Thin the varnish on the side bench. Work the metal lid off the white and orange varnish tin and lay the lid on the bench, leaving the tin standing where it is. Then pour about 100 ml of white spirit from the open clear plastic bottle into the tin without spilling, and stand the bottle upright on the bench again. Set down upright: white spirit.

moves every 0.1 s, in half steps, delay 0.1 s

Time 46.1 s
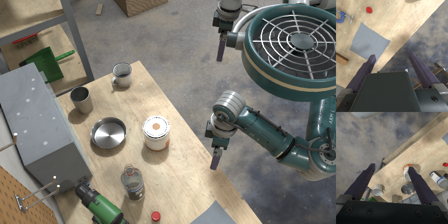C557 R544691433500600500476500403080e564652481 L533703344500600500524500597080e580657318

hold
R501500498
R504504493495504497500
R508508484489508494500e499506506
R515514472481514490500e501506512
R521516459473520483500e502506517
R529516445466528475500e503508520
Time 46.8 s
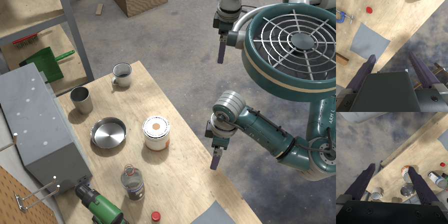C557 R545692430503600494472495404080e564653481 L533703344500600500524500597080e580657318

R532512435459536470500e507514526
R534504427455546461500e507518526
R535492421451556452500e511520535
R529478418448564444500e511520535
R518462419448570435500e515526537
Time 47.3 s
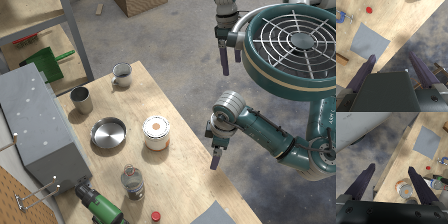C557 R553694415522588458439479424080e566656487 L533704344500600500524500597080e580657318

R499452425448578423500e516528538
R476444438449582417500e518524539
R449442455451586409500e522524541
R423446475453588405500e523524539
R400460497454590402500e525528538
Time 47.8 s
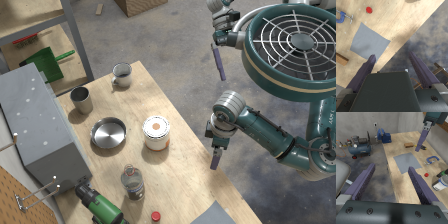C557 R551683399522546414402512482080e569661496 L533703344500600500524500597080e580657318

R385478521458588403500e524524535
R380498543460584404500e525522534
R382518562463580411500
R391536574467576417500
R404550580471570426500
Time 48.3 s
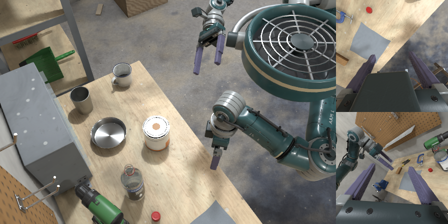C557 R525679404476513404446581525080e575666504 L533704344500600500524500597080e580657318

R422556581474562437500
R440556577480554449500
R458550564485542460500
R471538546490530472500
R482524529495518484500
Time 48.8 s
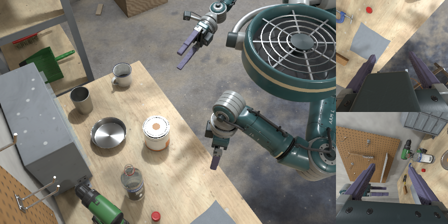C557 R507691422440518422505598518080e579669509 L533703344500600500524500597080e580657318

R494510512499508493500
hold
hold
R500498500500500500500
hold
L497502501
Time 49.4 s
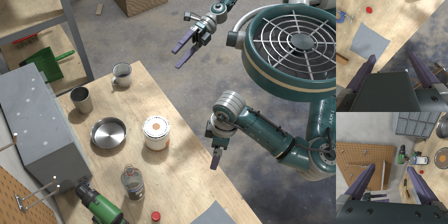C557 R505694426435521427514598516080e580669510 L533703344500600500524500597080e580657318

R500500500 L484508505503498508500
L460518515503498520500e502522501
L430528531509496534500e497538505
L402530550512498547500e493548510
L380522575516502560500
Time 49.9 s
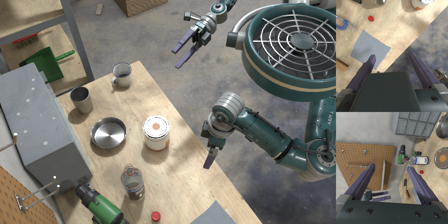C557 R505694426435521427514598516080e580669510 L526707347489599502522500597080e580660319

L367502604521510572500
L367474633525518577500e473562531
L383446653528524576500e467556537
L409424665527530573500e464544538
L439416655527530564500e467534537
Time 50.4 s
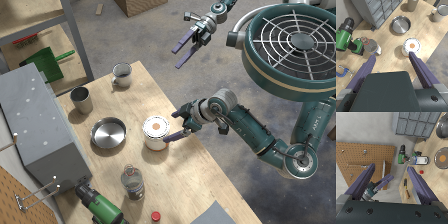C557 R505694426435521427514598516080e580669510 L497705371441578521531499595080e574674325

L465422631522528552500e474522529
L485442589515520535500e483512520
L496468547509512518500
hold
hold
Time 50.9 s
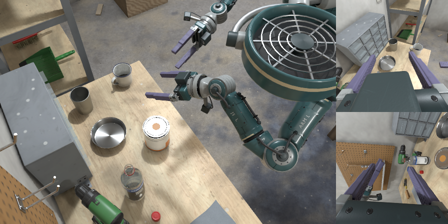C557 R505694426435521427514598516080e580669510 L488690398424548543549500587080e568679331

hold
R500502500
R500506500e500508500 L500506500e500508500
R500516500e500518500 L500516500e500518500
R500528500e500528500 L500528500e500528500
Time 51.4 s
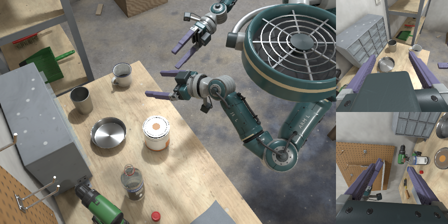C557 R505695426435521427514598516080e580670510 L488691398424547544550500587080e568679331

R500538500e500538500 L500538500e500538500
R500548500e500548500 L500548500e503546499
R500558500e501556498 L500558500e503550499
R500556500e501556498 L500556500e503550499
R500554500e501554498 L500554500e503550499
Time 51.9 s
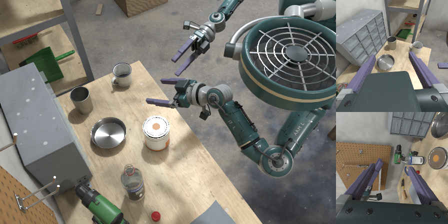C557 R505706426435521427514598516080e580679509 L488702398424547544550500587080e568688331

R501544498e500546500 L500544500e500546500
R500546500e500544500 L500544500e500546500
R500546500e500546500 L500546500e500546500
R500546500e500546500 L500546500e500546500
R500546500e500546500 L500548500e500546500
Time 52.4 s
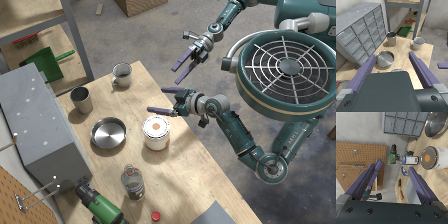C557 R505717426435521427514598515080e580691509 L488713398424547544550500587080e568700331

R500544500e500544500 L500546500e500546500
R500544500e500544500 L500544500e500546500
R500546500e500546500 L500544500e500546500
R500546500e500546500 L500544500e500546500
R500546500e500546500 L500546500e500546500
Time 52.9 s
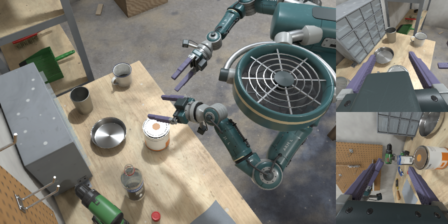C557 R505728426435521427514598516080e580702509 L488724398424547544550500587080e568711331

R500544500e500544500 L500544500e500544500
R500544500e500544500 L500544500e500544500
R500544500e500544500 L500544500e500544500
R500542500e500542500 L500544500e500544500
R500542500e500542500 L500544500e500544500
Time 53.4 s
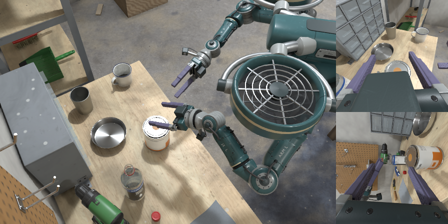C557 R505739426435521427514598516080e580713509 L488735398424547544550500587080e568722331

R500542500e500542500 L500542500e500542500
R500544500e500542500 L500542500e500542500
R500542500e500540500 L500540500e498542499
R500538500e499538502 L500538500e498542499
R500530500e498532504 L500530500e496538500
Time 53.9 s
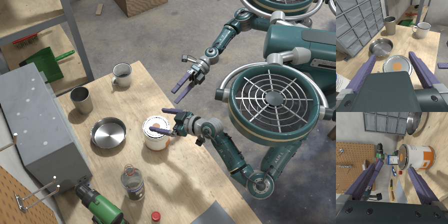C557 R505749426435521427514598515080e580723509 L488745398424547544550500587080e568732332

R500520500e498520504 L500520500e498526499
hold
hold
hold
hold
hold
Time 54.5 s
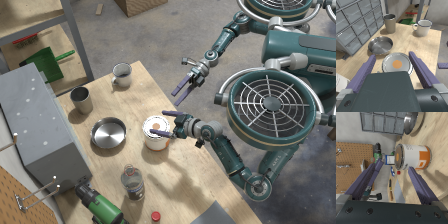C557 R505752426435521427514598516080e580727510 L488748398424547544550500587080e568737331

R497504496499500502460 L499502502501500503465
R487524482491496509460 L490510502508504511500
R476546469483494516460 L480520499518508518500
R468562463477494517500 L475530496524510524500
R468558463480496517460 L473530495525510526500
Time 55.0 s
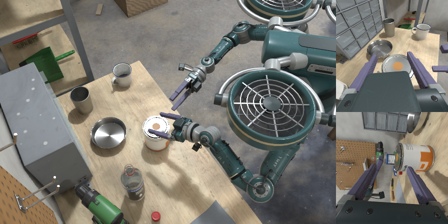C557 R502758422436511424507599509069e581737505 L485751398422538549553498585068e570739331

R472542467485498512461 L474528498524510528500
R476524469 L475528496524510528500
R481510476496500503500 L477528497523510525500
R484502483 L481528497518508521500
L488524498513506514500
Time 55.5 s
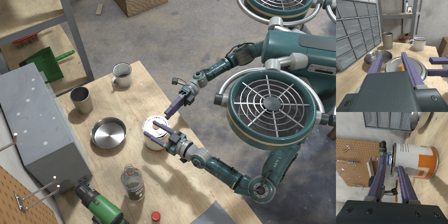C557 R496765414438500422500600500026e582752486 L480758398421510561561494579045e574743332

L496526500
L499522502503502504500
L501516503
R497500496 L504508505
R496500495 L507504508
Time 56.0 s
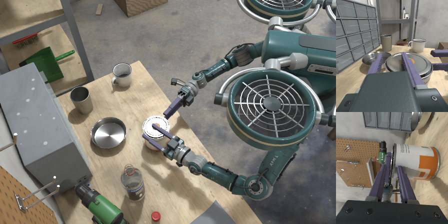C557 R495765414437500422500600500026e581751484 L479763398422503563563494578045e572744334

R496500495 L510504512
R497502496 L511504513
L511502513
L514502516
R499500497 L518502521
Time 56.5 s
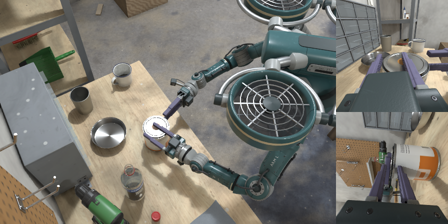C557 R494765413438500422500600500026e581751483 L480763400422503563562494578045e573747335

R500500500 L514502516
R502500501 L512502515
R503500504500500500474 L512500515
R504500505 L509496509
L504490502
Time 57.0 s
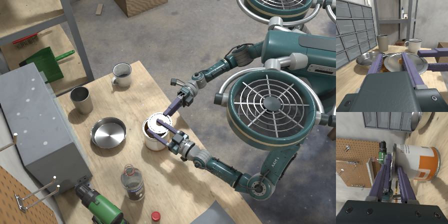C557 R495765413437500422500600500026e581751484 L483763404422503563563494578045e576750336

L497476496
R500500500 L493462492
L490452488
L488448485
L489454487
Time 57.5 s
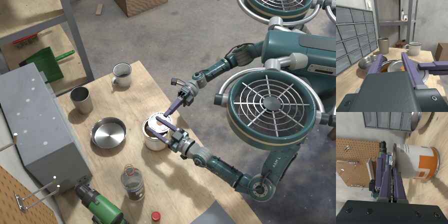C557 R495765414437500422500600500002e581751484 L482755402422503563563494578045e575748334

L491464491
R502494501 L496478495
R503488504 L499486497
R507478508 L500492500
R508476511
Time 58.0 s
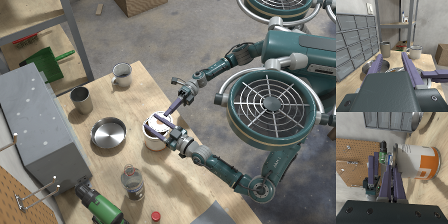C557 R495764414437500422500600500002e581751485 L481749400422503563563494578045e573743332

R507482508
hold
hold
R500498500
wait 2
R511498517 L501510473499484497535
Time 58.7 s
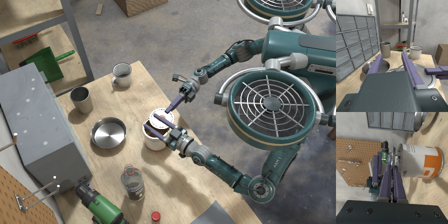C557 R496760416437500422500600500002e582750489 L481748400422503563563494578045e573743332

R521494538501502498500 L501522442497470496500
R518494561504508497500 L502532418496458495500
R501492571505516494500 L503532413495456497500
R480494582510522489500 L502530411496456495500
R470498588512526486500 L503530413496456495500
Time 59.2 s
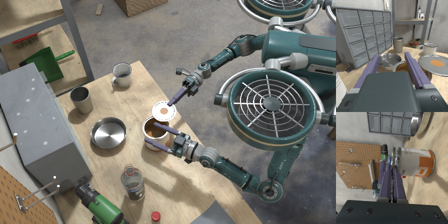C557 R499759425434503425502600502002e585749499 L481753388410507544544495590065e585756338

R467516575516524483500 L504530414496456495500
R472538553519520481500 L505530417496456495500
R481566528521512477500 L506530415497456496500
R487586511520506474500 L505528417496458498500
R493592501520500474500 L507530418495458497500
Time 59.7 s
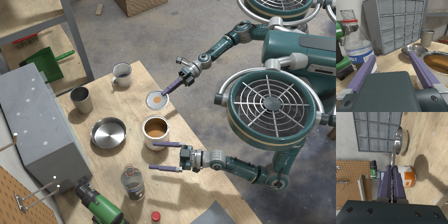C557 R492765440424522439517598514002e582737507 L483760368401511511510497599080e595766352

R495586497519500476500 L507526422496460495500
R496566498514500482500 L506522437497466496500
R498548499508500489500 L504516457499476497500
R500528500 L503508477498486499500
R500518500503500499515
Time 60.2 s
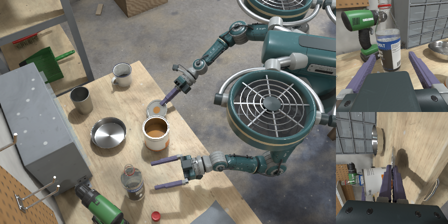C557 R491783440429541443533591525002e576734500 L485766351403514482482499598080e597770366

R502516501500500500514
R505522503
R507524504
R509522505
R513512509
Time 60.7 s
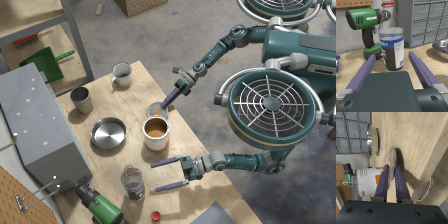C557 R492788441429542444533591526017e577738499 L485766350403514479479500598080e597770368

R520506517
R524500519
R526498520
R526488520499500502500
R529476522498500504500
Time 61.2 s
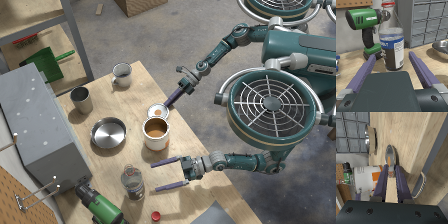C557 R496790444429542444533591526016e581739504 L485766350403514479479500598080e597770368

R533456524496500507500
R533438527493500510500
R535424528492500511500
R535420528490500511500
R535418528490500511500
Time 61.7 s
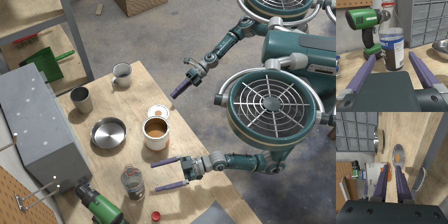C557 R504779450427536443528593522016e589735515 L485766350403514479479500598080e597770368

R533424527490498511500
R527438521493498510500
R518456514
R508478506498500504500
L500500500
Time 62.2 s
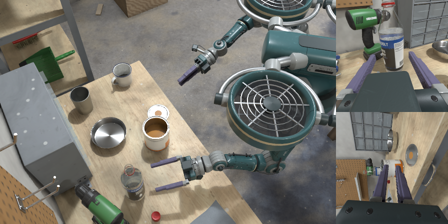C557 R511762456424527440521596517016e599729523 L485766350403514479479500598080e597770368

R501500498
hold
hold
R500500500 L473500495
L446500492
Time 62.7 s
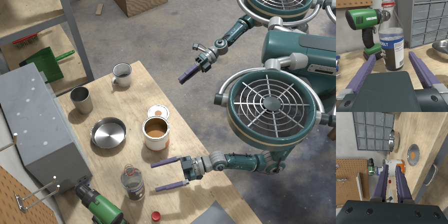C557 R511761456424526440521596516016e599729524 L485766350403514479479500598080e597770368

L430498488
L432500487
L438500488
L438500488
L441500487
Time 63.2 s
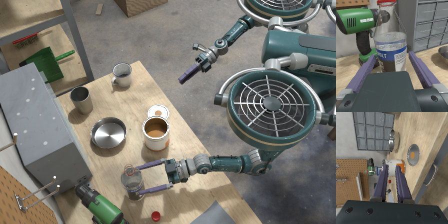C557 R511761456424526440521596516016e600729524 L469766347403514479479500598080e583768366

L445500489
L455500490
L469500495
L484500496
hold
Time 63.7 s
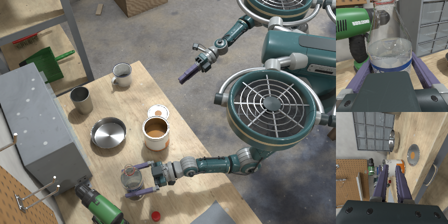C557 R511761456424526440521596516016e600729524 L458766345403514479479500598080e572763365

hold
L500500500500500500460
L500500500500500500460
L500500500500500500460
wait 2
L500502500500500500490
L500502500500500500490
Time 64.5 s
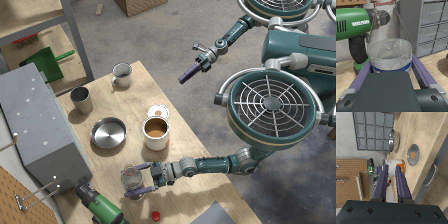C557 R511761456424526440521596516016e599729524 L458766345403514479479500598072e571763365

L500502500500500500490
L500502500500500500490
L500502500500500500490
L500500500
L500494500
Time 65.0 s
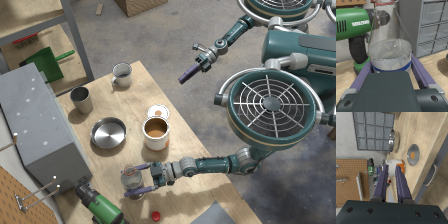C557 R511761456424526440521596516016e599729524 L458766345403514479479500598071e571763365

L499484502
L499466502
L500448500
L498456499
L498474499
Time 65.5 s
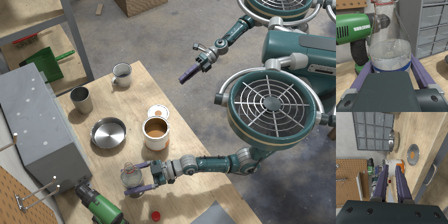C557 R512761456424526440521596516016e599729524 L458762345403514479479500598070e570762364

hold
hold
hold
hold
hold
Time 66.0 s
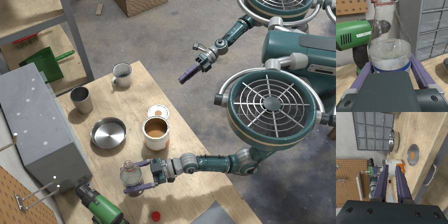C557 R511761456424526440521596516016e599729524 L458759345403514479479500598070e570762364

L496496498
hold
hold
L498496499
hold
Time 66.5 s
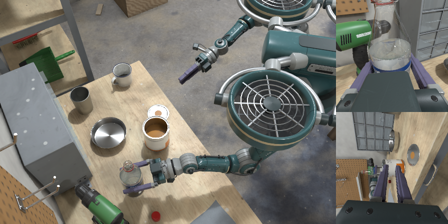C557 R511761456424526440521596516016e599729524 L458759345403514479479500598070e570762364

hold
L508500506485502499500
L518506516471506496500
L525512522460508495500
L525512522459508497500
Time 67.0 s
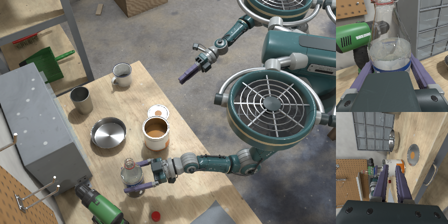C557 R511761456424526440521596516016e599729524 L459759346403513479480509598070e572763363

L523510521461506497500
L524510524461506497500
L524510524461506497500
L523510525459508497500
L523512530460508495500
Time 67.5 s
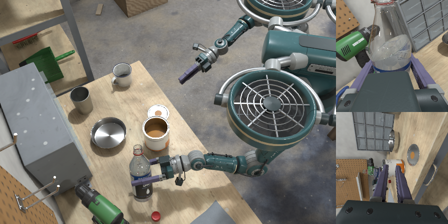C557 R511761456424526440521596516016e599729524 L466763352402509481486541590070e579766363

L523510534459508497500
L523512537459508497500
L524512540459510497500
L526510541460510495500
L524510540462510496500
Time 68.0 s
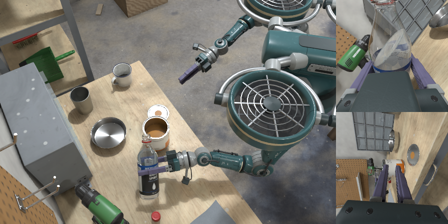C557 R511761456424526440521596516016e599729524 L472766360401507485494569572070e586768364

L522508536462508496500
L518506530462508498500
L511496517465504498500
L507488504469502499500
L502484496475502500500
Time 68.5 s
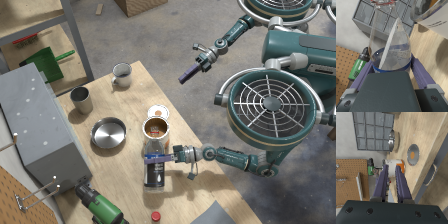C557 R512761456424526440521596516016e599729524 L477768368401506489500588548070e590769363

L498488495482502500500
L497492496
hold
L498496499497500501500
hold
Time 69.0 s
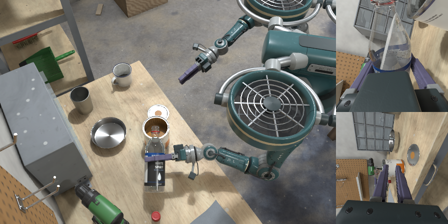C557 R511761456424526440521596516016e599729524 L477766367401506489501593537070e590768360

hold
hold
hold
hold
hold
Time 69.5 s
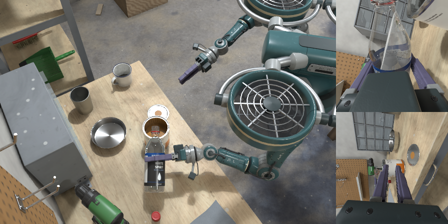C557 R511761456424526440521596516016e599729524 L477766367401505489501593536070e590768361

hold
L499488497488500501500
L498480495477500501500
L498476495472500501500
L498480495475500500500
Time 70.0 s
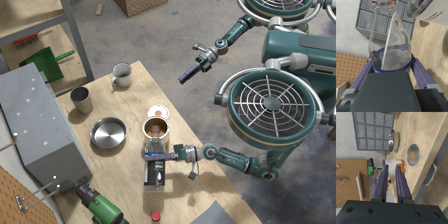C557 R511761456424526440521596516016e599729524 L477765367401504489501595530070e590768359

L499484497482500500500
L499486497488500501500
L499488497493500501500
L498490499493500501500
L498494499
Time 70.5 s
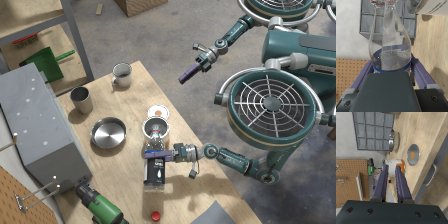C557 R511761456424526440521596516016e599729524 L477761366401502488500598517070e589767356

hold
L498496499
L498496499497500501500
L498494499
hold
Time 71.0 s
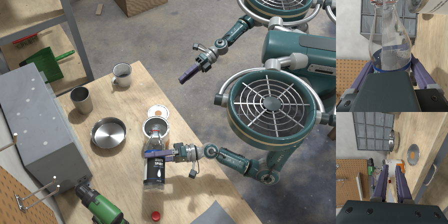C557 R511761456424526440521596516016e599729524 L477761366401502488500599515070e589767356

L498496499498500499500
L498496499496500498500
hold
L500496500497500501500
L499496502497500501500
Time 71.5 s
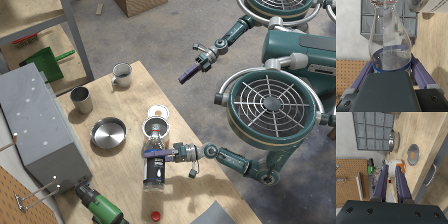C557 R511761456424526440521596516016e599729524 L477760366401503488501599514070e589767355

hold
L498496499
L498494499497500501500
hold
hold
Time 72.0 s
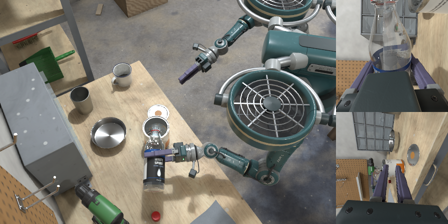C557 R511761456424526440521596516016e599729524 L477760366401502488500599513070e589767356

hold
L500496500498500499500
hold
L498496499496500500500
hold
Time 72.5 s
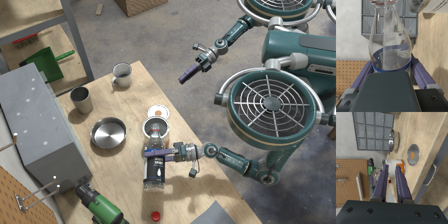C557 R511761456424526440521596516016e599729524 L477760366401502488500599512070e588766355

hold
L500504500504500500500
L500512500513500500500
L499522502523500499500
L498524504530500500500
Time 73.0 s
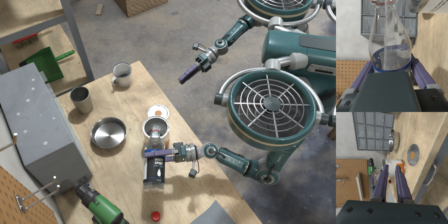C557 R511761456424526440521596516016e599729524 L477761366401502488500599515070e589767356

L499528506535500498500
L500528509535500498500
L501518507523500499500
hold
hold
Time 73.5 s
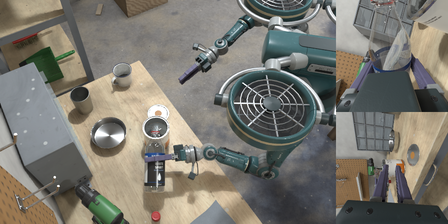C557 R511761456424526440521596516016e599729524 L477767368401506489501591541070e590769362

hold
L498498499
hold
L492496489511498501500
L483492477526494502500
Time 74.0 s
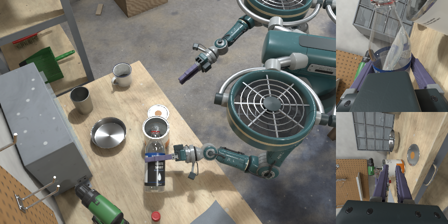C557 R511761456424526440521596516016e599729524 L477767368401506489501591541070e591769362

L476488467537492503500
L476488465538492504500
L476488465538492504500
L476488465538492504500
L475488466541492503500
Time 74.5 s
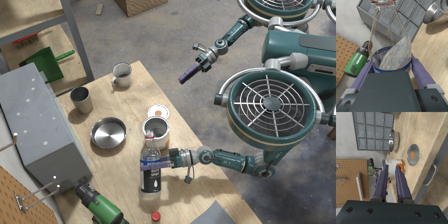C557 R511761456424526440521596516016e599729524 L473766361401506486496576565070e586768363

L476488465541492503500
L475488466539492503500
L476488469538492504500
L474488473541492503500
L475490475541492503500
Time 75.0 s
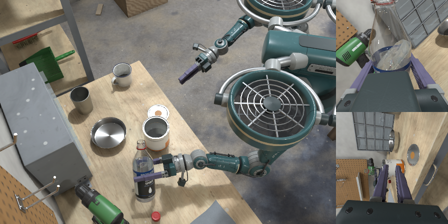C557 R511761456424526440521596516016e599729524 L467763353402509482489550586070e580766363

L474488477541492503500
L475490475539492503500
L474490477539494503500
L474492477537494503500
L480498483530494502500
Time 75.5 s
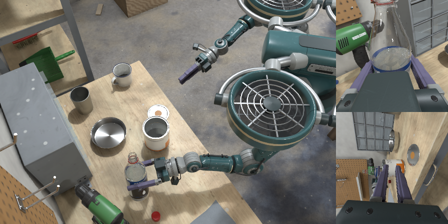C557 R511761456424526440521596516016e599729524 L461762347403512480482517597070e573764364

L487510486521496502500
L494518495511498501500
L496522498
L498516499
L498512499503500499514
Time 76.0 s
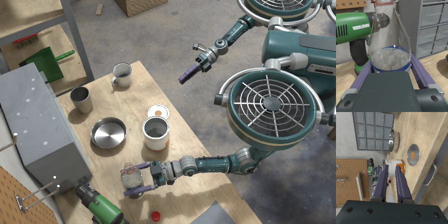C557 R512761456424526440521596516016e599729524 L458765345403514479479501598070e570762365

hold
hold
hold
hold
hold
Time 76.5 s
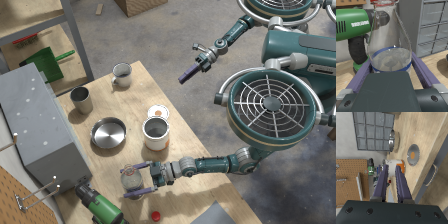C557 R511761456424526440521596516016e599729524 L457766345403514479479500598080e570762365

hold
hold
hold
L514500503
L535500507
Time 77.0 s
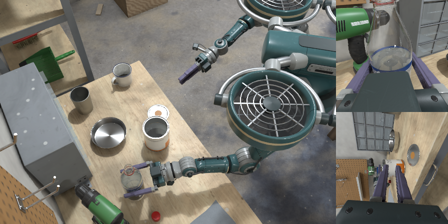C557 R511761456424526440521596516016e599729524 L457766345403514479479500598080e570762365

L552500509
L555500511
L557498512
L559496513
L566494512
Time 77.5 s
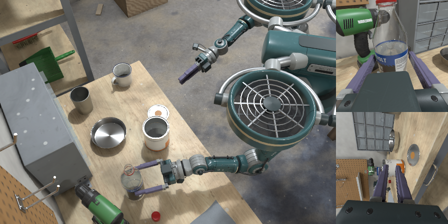C557 R511761456424526440521596516016e599729524 L468766347403514479479500598080e581767366

L570490514
L563490513e558512501
L547490509e546506499
L527494505e525504500
Le511500501
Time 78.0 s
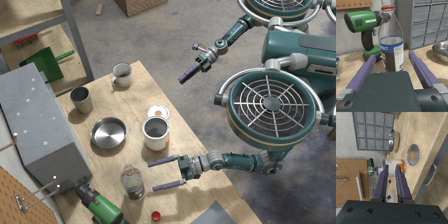C557 R511761456424526440521596516016e599729524 L483764350403514479479500598080e594770367

hold
hold
hold
L500498500
hold
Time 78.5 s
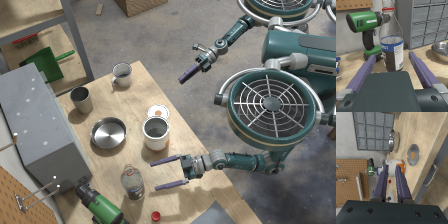C557 R511761456424526440521596516016e599729524 L484764350403514479479500598080e596770367

hold
hold
hold
hold
hold
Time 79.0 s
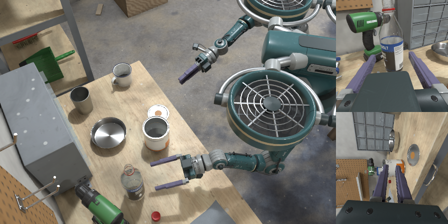C557 R511761456424526440521596516016e599729524 L484763350403514479479500598080e596770367

hold
hold
hold
hold
hold
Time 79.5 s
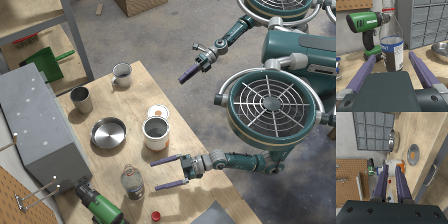C557 R511761456424526440521596516016e599729524 L484763350403514479479500598080e596770367

hold
hold
hold
hold
hold
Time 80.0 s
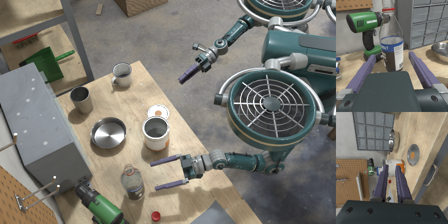C557 R511761456424526440521596516016e599729524 L484763350403514479479500598080e596770367

done
